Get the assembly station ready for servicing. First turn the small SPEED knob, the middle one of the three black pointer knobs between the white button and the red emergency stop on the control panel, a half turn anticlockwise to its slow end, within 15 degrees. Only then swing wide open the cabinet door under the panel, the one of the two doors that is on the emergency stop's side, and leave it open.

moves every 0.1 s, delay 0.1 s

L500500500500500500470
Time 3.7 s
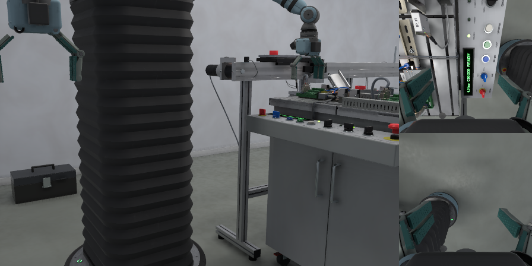C511 R425508430499600500415499448120e400461484 L602514611499600499415499448120e554423627

L500496493500500501500
L499491482501500503460
L502483472501501505460
L506475466500501505460
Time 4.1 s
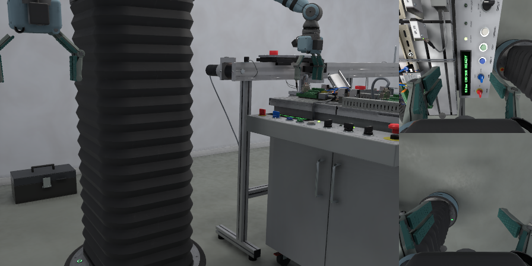C511 R425507430499600500415499448120e400461484 L602510604495600500415496448075e555425625

L509471463498502504467
L512470464497502503500
L513470464496502503500
L513471464494502502500
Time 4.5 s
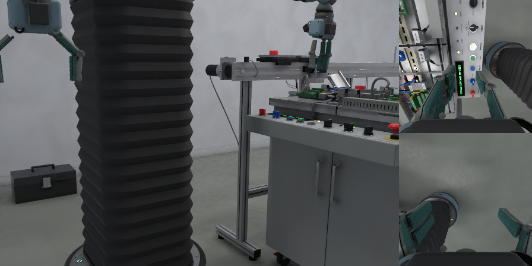C511 R425508430499600500415499448120e400461484 L606498590490600498414491450042e557428619

L513471463495502501500
L513471462496501501500
L512471462498500500500
L512470462500499499500
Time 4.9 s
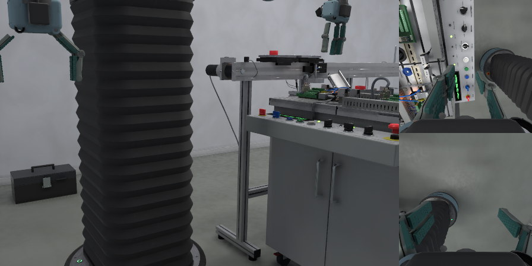C511 R425507430499600499415499448120e400461484 L612483572488599492413485452042e562432599

L512469464502498498500
L511468464503498496500
L510468464504498495500
L510468464504498495500
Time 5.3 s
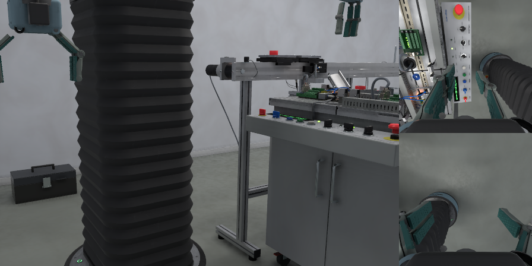C511 R425508430499600499415499448120e400461484 L616471558492600494414490450042e564428585

L509471468503498495500
L506479475503500495500
L503488485
L502495494500500498500
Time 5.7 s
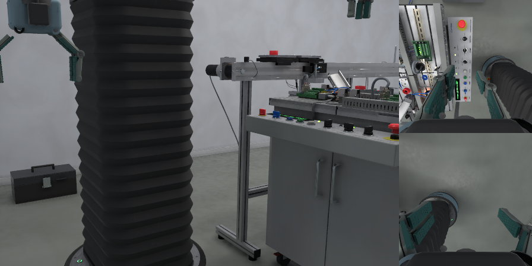C511 R425508430499600500415499448120e400461484 L619460545498600499415498448042e564418567

hold
hold
hold
R499501500
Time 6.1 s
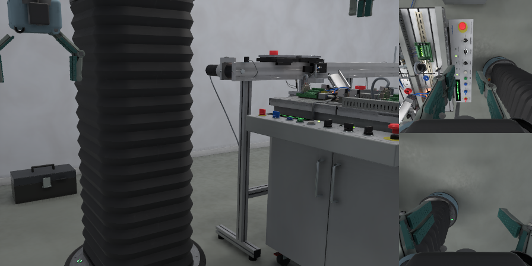C511 R425507430499600500415499448120e400461484 L619460545499600499415499448042e564418567

R499504500e500504500 L499503500e500504500
R500508500e500509500 L499508500e500509500
R500512500e500513500 L500513500e500513500
R500516500e500517500 L500516500e500516499
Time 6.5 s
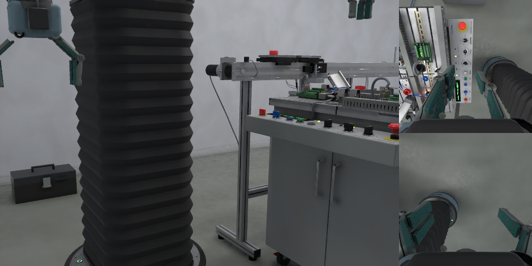C511 R425511430499600500415499448120e400464484 L619463545499600499415499448042e564421567

R500519500e500520500 L500519501e500519500
R500522500e500522500 L500522501e500522500
R500525500e501522501 L500525500e500524500
R500524500e501522501 L499524500e500523500
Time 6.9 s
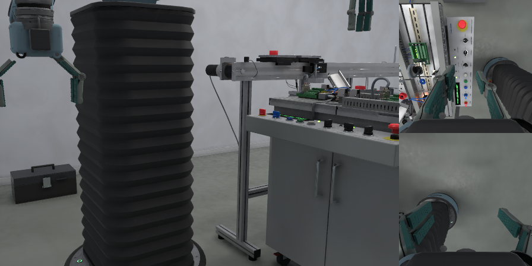C511 R425521430499600500415499448120e401474485 L619473545499600499415499448042e564431568

R500520500e500520500 L500520500e500520500
R500519500e500520500 L500518500e500519499
R500519500e500520500 L500518500e500519499
R500520500e500520500 L500520500e500520500
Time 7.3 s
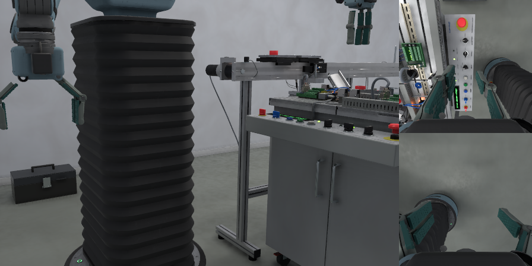C511 R425530430499600500415499448120e401481485 L619481545499600499415499448042e564438568

R500520500e500520500 L499521500e500521500
R500519500e500520500 L499520500e500520500
R500519500e500520500 L500518500e500519499
R500520500e500520500 L500519500e500519499
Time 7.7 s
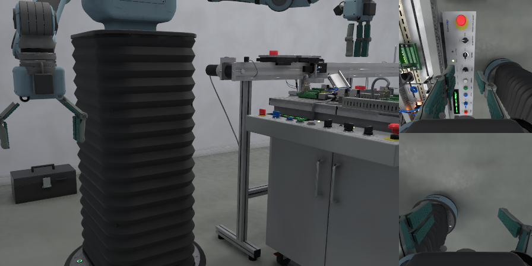C511 R425540430499600500415499448120e401492485 L619491545499600499415499448042e564449568

R500519500e500520500 L500519500e500520500
R500520500e500521500 L500521500e500521500
R500520500e499521500 L500520501e500521500
R500521500e500521500 L500520501e500521500
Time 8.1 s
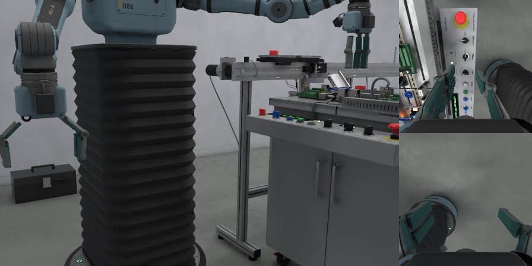C511 R425549430499600500415499448120e401501485 L619501545499600499415499448042e564458568

R499521500e500521500 L500521500e500521500
R499521500e500521500 L499522500e500521499
R500519500e500520500 L499520500e500520499
R500519500e500520500 L500519500e500519499
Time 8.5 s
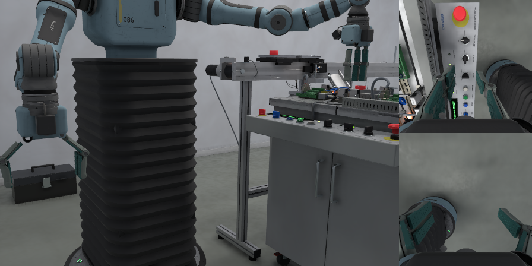C511 R425557430499600500415499448120e400508485 L619509545499600499415499448042e564465568

R500520501e500520500 L500519500e500520499
R500521501e500521500 L500520500e500520500
R500521500e500520500 L500521500e500521500
R500520500e500520500 L500520500e500520500
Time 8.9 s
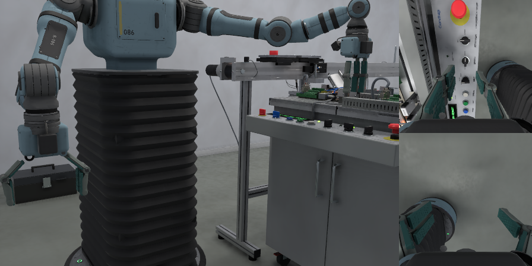C511 R425566430499600500415499448120e401517485 L619518545499600499415499448042e564474568

R500519500e500520500 L500519500e500520500
R500520500e500520500 L500520500e500520500
R500521500e500520500 L499521501e500521500
R500519500e500519500 L500519500e500520500
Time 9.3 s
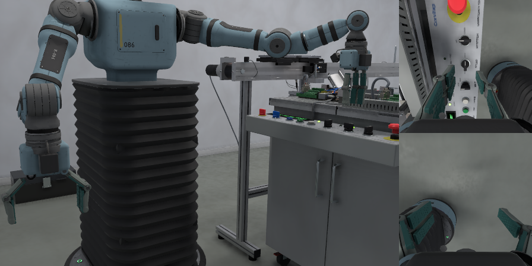C511 R425575430499600500415499448120e401526485 L619527545499600499415499448042e564483568

R500518500e500520500 L500518500e500519499
R500517500e499520499 L500516500e500518499
R500514500e499519499 L500513500e500516499
R499508500e499512499 L500509500e500511499
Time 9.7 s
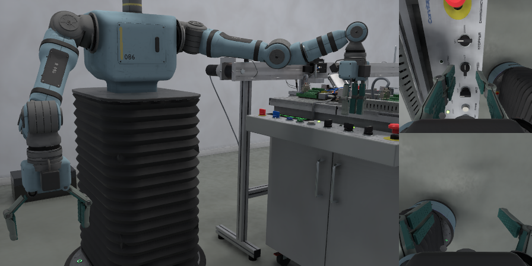C511 R425583430499600500415499448120e400535485 L619534545499600499415499448042e564492568

R499504500 L499505500
R500502500
L500501501
hold
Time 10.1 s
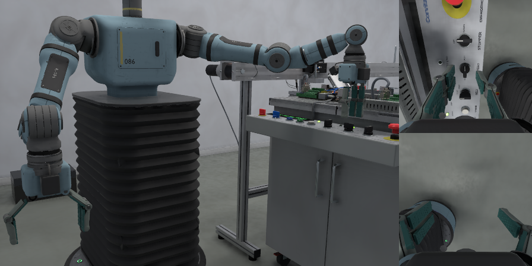C511 R425584430499600500415499448120e400538484 L619536545499600499415499448042e564495568

hold
hold
L500509501500500500494
L500517502500500500484
L500518501
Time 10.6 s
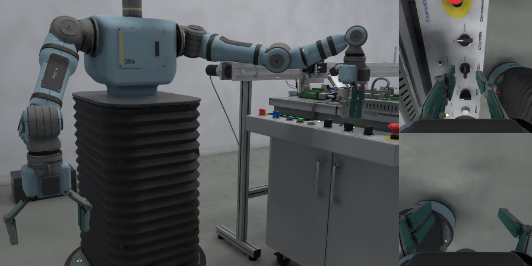C511 R425584430499600500415499448120e400538484 L619539546499600499415499448036e564497568

L500515500500500500493
L499510500
L499505500
hold
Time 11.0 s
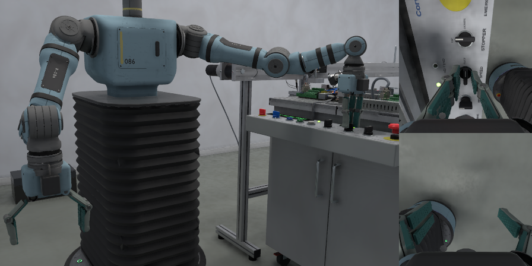C511 R425584430499600500415499448120e400538484 L619545546499600499415499448022e564499569

hold
hold
L500500500500500500478
hold
hold
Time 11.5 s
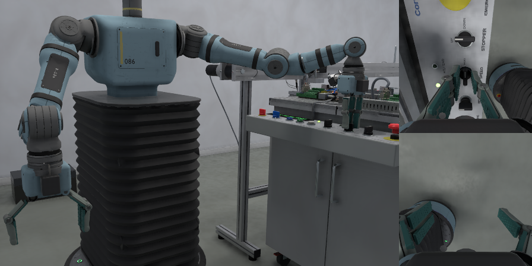C511 R425584430499600500415499448120e400538484 L619545546499600499415499448018e564499569

hold
hold
L500500500
hold
hold
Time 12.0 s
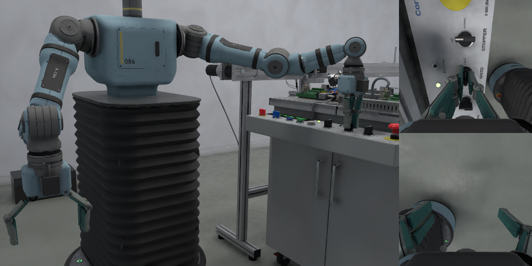C511 R425584430499600500415499448120e400538484 L619545546499600499415499448008e564499569

L500500500500480500500
L500500500500460500500
L500500500500450500500
L499500500500447500500
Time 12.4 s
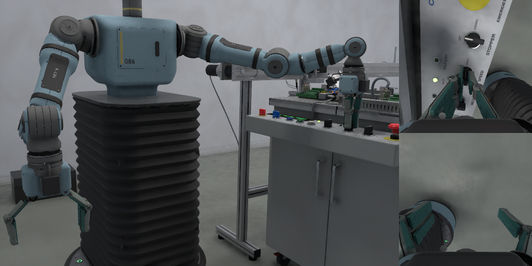C511 R425584430499600500415499448120e400538484 L619545546500600499442499418008e564499569

L499500500500448500500
L499500499500447500500
L499500499500447500500
L499500499500445500500
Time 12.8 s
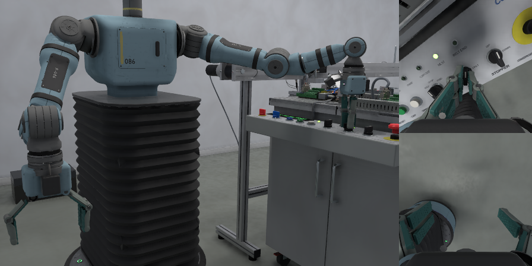C511 R425584430499600500415499448120e400538484 L619545547501600499520499402008e564499569

L499500499500447500500
L499500499500447500500
L499500498500447500500
L500500498500446500500
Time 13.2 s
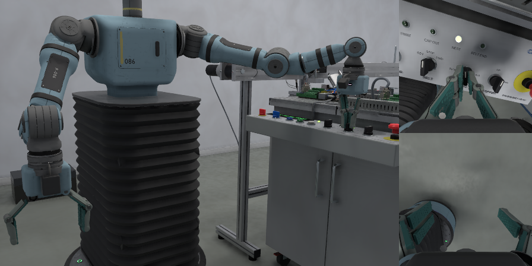C511 R425584430499600500415499448120e400538484 L618545548501600500586499448008e564499569

L500500498500446500500
L500500498500448499500
L500500498500454499500
L500500498499462500500
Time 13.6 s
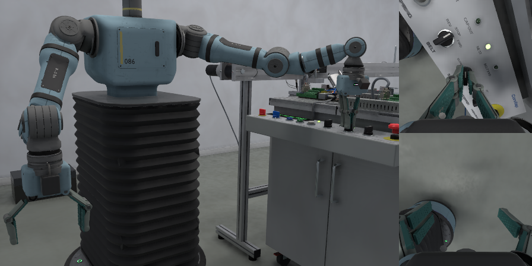C511 R425584430499600500415499448120e400538484 L618545547501600501598499518008e564499569

L501500498499478500500
hold
L501500498500499499500
hold
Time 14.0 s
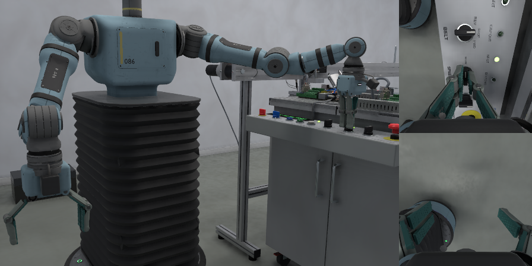C511 R425584430499600500415499448120e400538484 L617545547500600501585499552008e564499569

hold
L501500498499501500514
L501500498499501500513
hold
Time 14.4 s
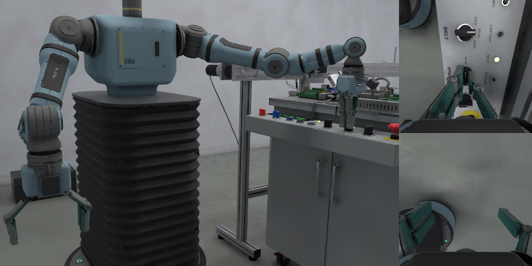C511 R425584430499600500415499448120e400538484 L617545547500600501585499552011e564499569

hold
L500498501500500500515
L500491501
R499500500 L500484499501500499520
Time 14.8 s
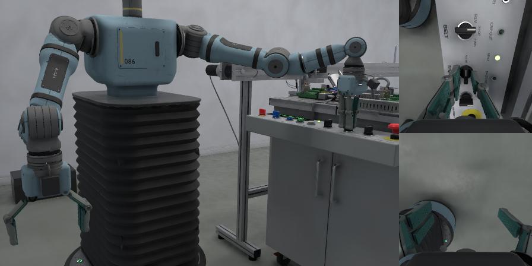C511 R425584430499600500415499448120e400538484 L618544547500600501585499552024e564498569

R499500500 L498482495503503499500
L496484491506506499500
L493490485510509499500
L491497480513511498500
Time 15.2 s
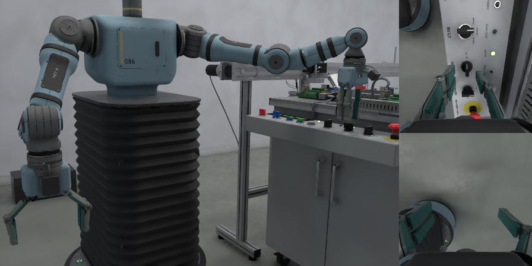C511 R425584430499600500415499448120e400538484 L617537544503600507588494547041e563494562

L489501477514512497500
R500500500 L487503475513512497500
L485506477513512497500
L484509478513513497500
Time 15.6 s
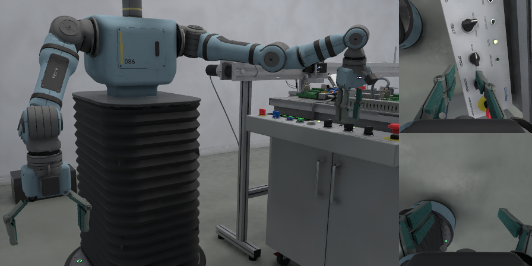C511 R425584430499600500415499448120e400538484 L612537535509597523594484530041e559495553

L485512481513513497500
L484515484513513497500
L484519488512513498500
L485523493512513498500
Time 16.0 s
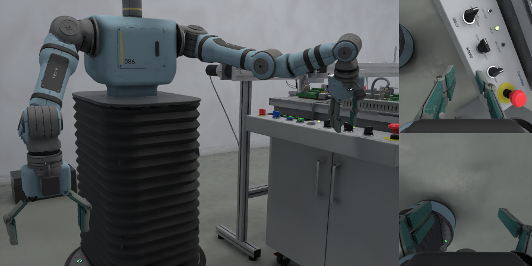C511 R425584430499600500415499448120e400538484 L604543526522589541597475504041e548504542

L486526499512513497500
L487528504512513497500
L488530509511513498500
L489532514511514498500
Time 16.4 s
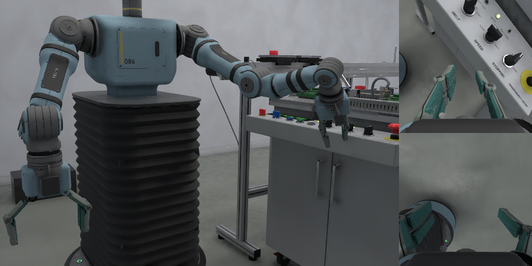C511 R425584430499600500415499448120e400538484 L599553526533580550594472482041e542516542

L491534519512514498500
L494534523512513497500
L496534526511514497500
L499532528511514498500
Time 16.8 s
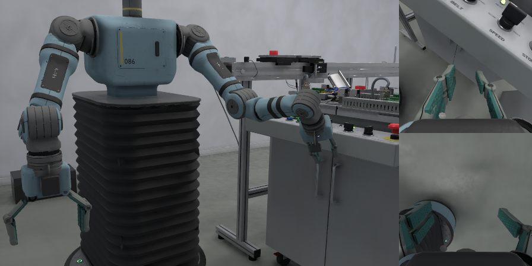C511 R425584430499600500415499448120e400538484 L595568534548569554587473458041e533533550

L502531531512514497500
L504530532511514497500
L506528532511514497500
L508526533511514497500
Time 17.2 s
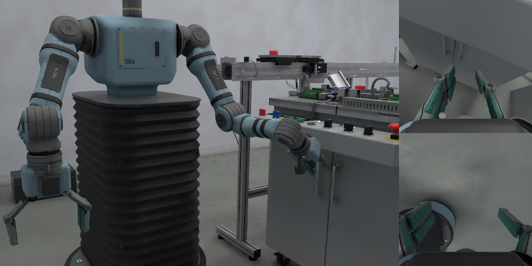C511 R425584430499600500415499448120e400538484 L597583549564556552572480434041e524546567

L511523533511514497500
L514520533510515497500
L517517531510515498500
L518514528510514499500
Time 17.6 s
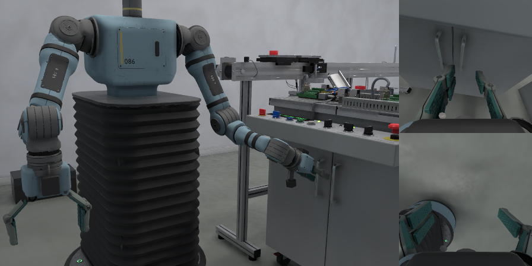C511 R425584430499600500415499448120e400538484 L603593563577545545555489417041e523550582

L517509522508513499500
L514505515506510499500
L508502509503505500500
hold
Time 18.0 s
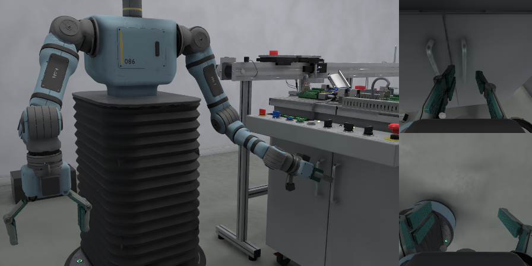C511 R425584430499600500415499448120e400538484 L610597571585538537540499408041e524549589

L501500500500500500500
L501500500
hold
L502500501500500500493
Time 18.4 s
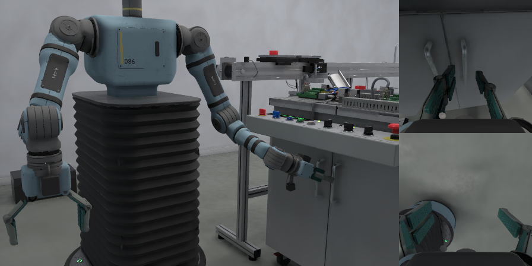C511 R425584430499600500415499448120e400538484 L610597571585539536540499408041e524549589

L512505507
L522509512499500500487
L523510511
L519509508500500500496
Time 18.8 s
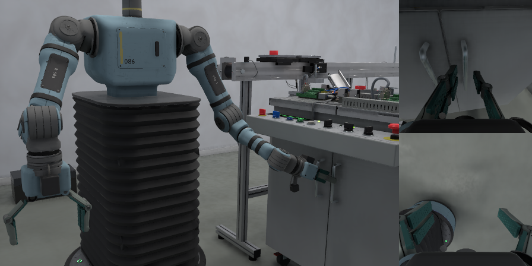C511 R425584430499600500415499448120e400538484 L617599575585538536540499408027e529546585

L512505505
L505502502
L502501500
hold
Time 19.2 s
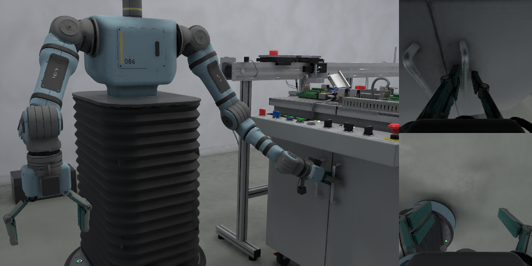C511 R425584430499600500415499448120e400538484 L621601577585538536540499408024e532545582

hold
L500500500500500501476
hold
hold
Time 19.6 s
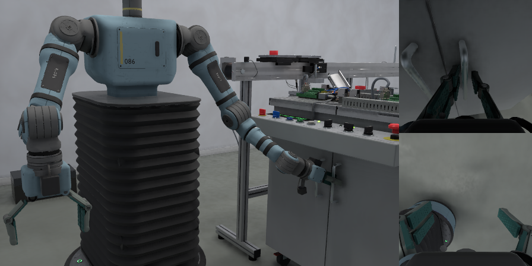C511 R425584430499600500415499448120e400538484 L621602577585539536540499408024e532545582

hold
hold
hold
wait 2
L494500494
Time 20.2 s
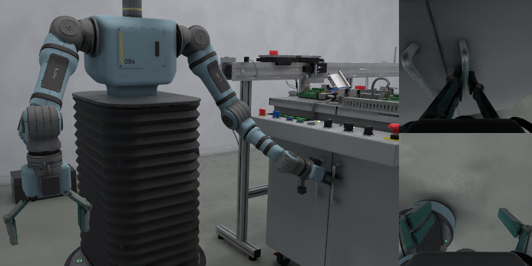C511 R425584430499600500415499448120e400538484 L621602577585539536540499408009e532545582

L488500488499501500500
L481500481499502500500
L476500474
L473500468499503500500
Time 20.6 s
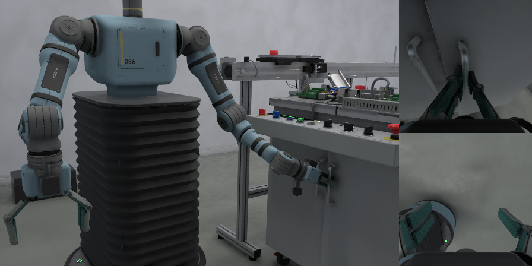C511 R425584430499600500415499448120e400538484 L613602569585539536539499408009e526548582

L474500465
L475500462499503501500
L478500461499503502500
L480500459499503502500
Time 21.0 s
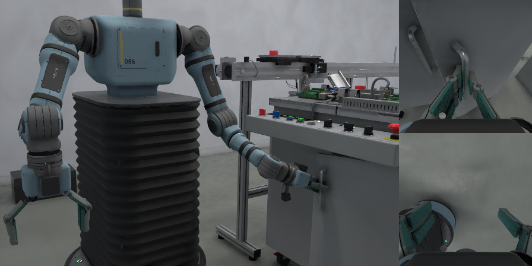C511 R425584430499600500415499448120e400538484 L602602555585541533536499407009e520550577

L482500457498503503500
L485500460498502503500
L488500462498502503500
L491500470
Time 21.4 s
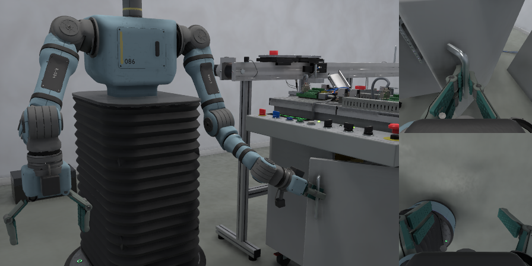C511 R425584430499600500415499448120e400538484 L595602536584544530534499406009e516547561

L494500479499502502500
L497499489
hold
hold
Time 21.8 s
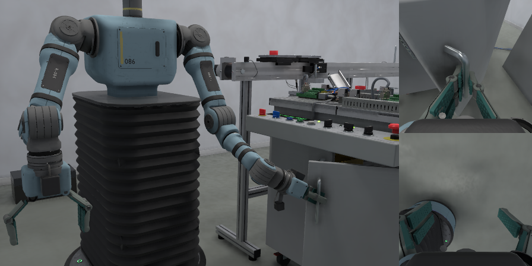C511 R425584430499600500415499448120e400538484 L593602531584546528532499405009e517545556

hold
L498499500500500500514
L498499500500500500513
L499500500
hold
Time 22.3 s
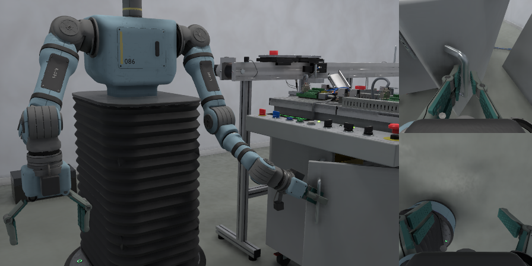C511 R425584430499600500415499448120e400538484 L593601531584546528532499405022e516545556

L497497499499503501500
L490491498499508501500
L482485499500513500500
L478483501500516500500
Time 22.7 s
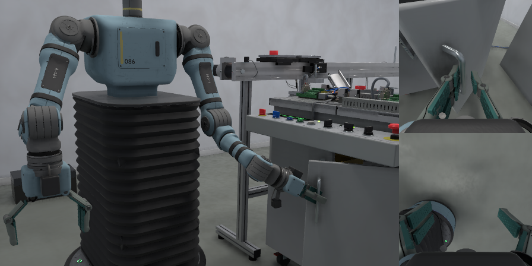C511 R425584430499600500415499448120e400538484 L591600530585548523527499404022e512549562

L476485508500517500495
L477490516500518500500
L480493521501518499489
L482493523501518499500
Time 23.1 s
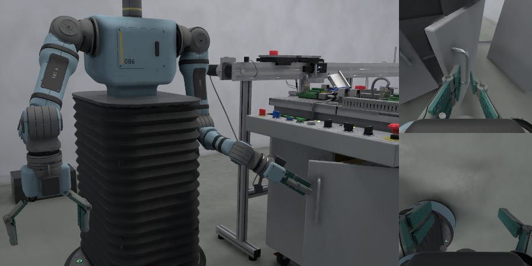C511 R425584430499600500415499448120e400538484 L579593534587550497498498400014e497555588

L490493526500517500496
L502491531500517500500
L512490532500516499495
L516490531500516500500
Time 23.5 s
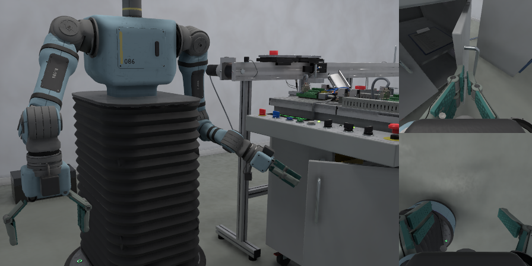C511 R425584430499600500415499448120e400538484 L576590545584550478475498403005e499552608

L521491520501514500500
L528493501501510500500
L532495491501506500500
L530495488501504500500
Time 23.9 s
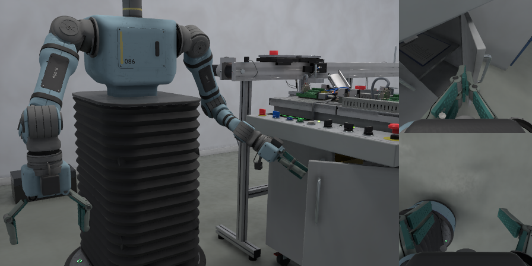C511 R425584430499600500415499448120e400538484 L588586551576551460454498411000e520539625

L520496485500504500500
L505498480500503500500
L495499474500503500500
L492499468500504500500
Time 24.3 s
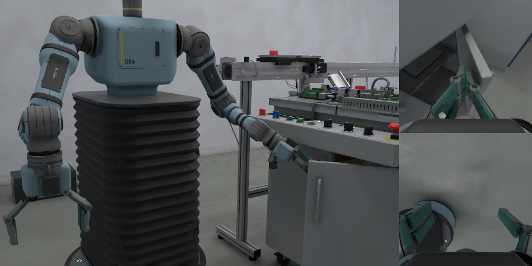C511 R425584430499600500415499448120e400538484 L594585544574551456450499414000e523542618

L493500463500504501500
L494500458500505501500
L496500455501506501500
L499500453500506501500
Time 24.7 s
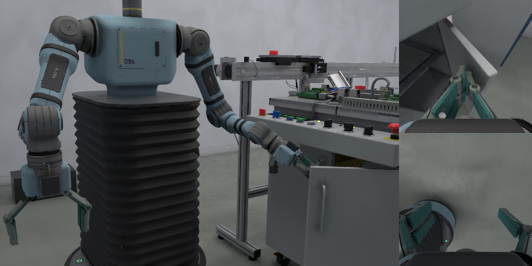C511 R425584430499600500415499448120e400538484 L592585529571551452445499416000e519548607

L503500452500507501500
L506500453500507501500
L509499455500506501500
L510498459500506501500
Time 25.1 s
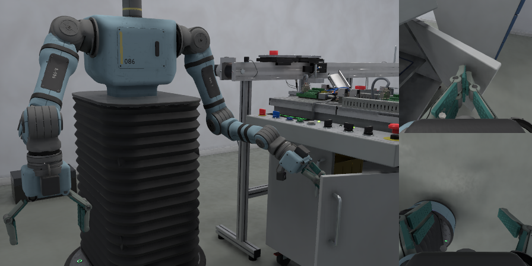C511 R425584430499600499415499448120e400538484 L593585508567552447438499422000e520551587

L511498462500505501500
L512498467500505501500
L507499468501505501500
L498499466501504501500
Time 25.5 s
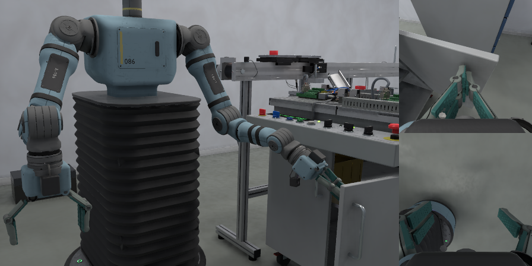C511 R425584430499600500415499448120e400538484 L597585491562553442432499427000e525547571

L495499470500503501500
L502499477500502500500
L507500484500502500500
L508501488500502501500
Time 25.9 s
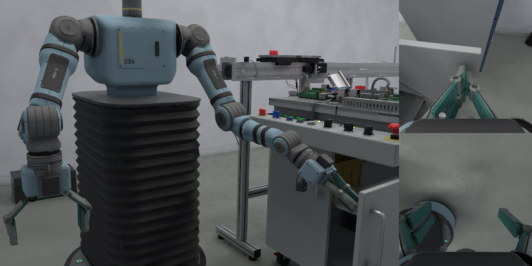C511 R425584430499600500415499448120e400538484 L598585477559553439429499430000e528540556

L507501492501502501500
L504500495
L502499497
hold
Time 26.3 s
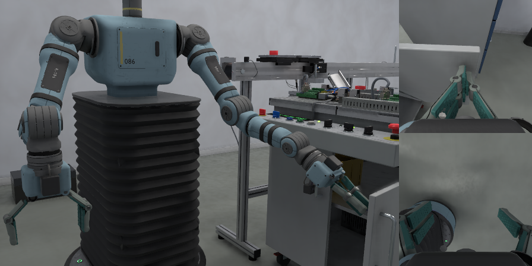C511 R425584430499600500415499448120e400538484 L600585473557554438427499432000e530536552

hold
hold
L494494507500500500514
L486486515500500500540
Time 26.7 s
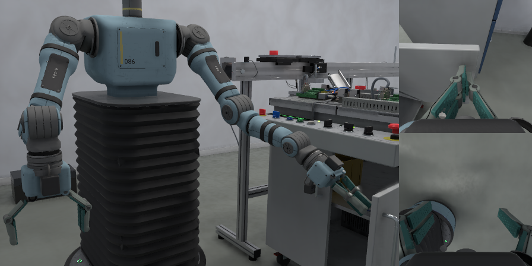C511 R425584430499600500415499448120e400538484 L600584474557554438427499432000e529538554

L479480521499500500540
L476478524499500499540
L476478525500500499540
L479480522500500500540
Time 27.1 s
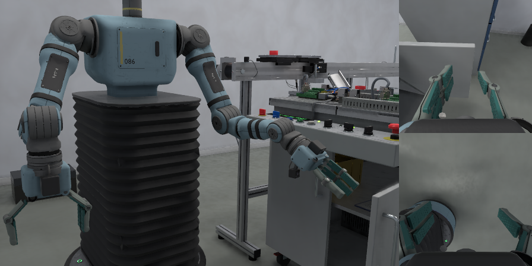C511 R425584430499600500415499448120e400538484 L589574485557554438427499431065e522548569

L483485517500500500540
L489491511500500500537
L495496505
L499499502
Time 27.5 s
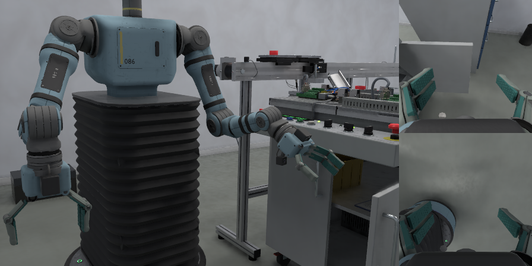C511 R425584430499600500415499448120e400538484 L584569490557554438427499431119e519550575

hold
hold
hold
hold
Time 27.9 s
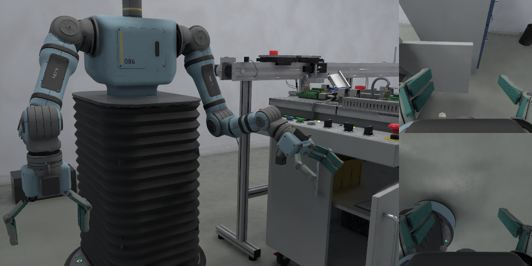C511 R425584430499600500415499448120e400538484 L584569491557554438427499431120e519550576

hold
hold
hold
hold
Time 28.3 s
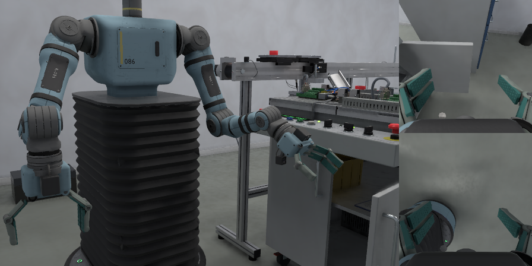C511 R425584430499600500415499448120e400538484 L584569491557554438427499431120e519550576

done
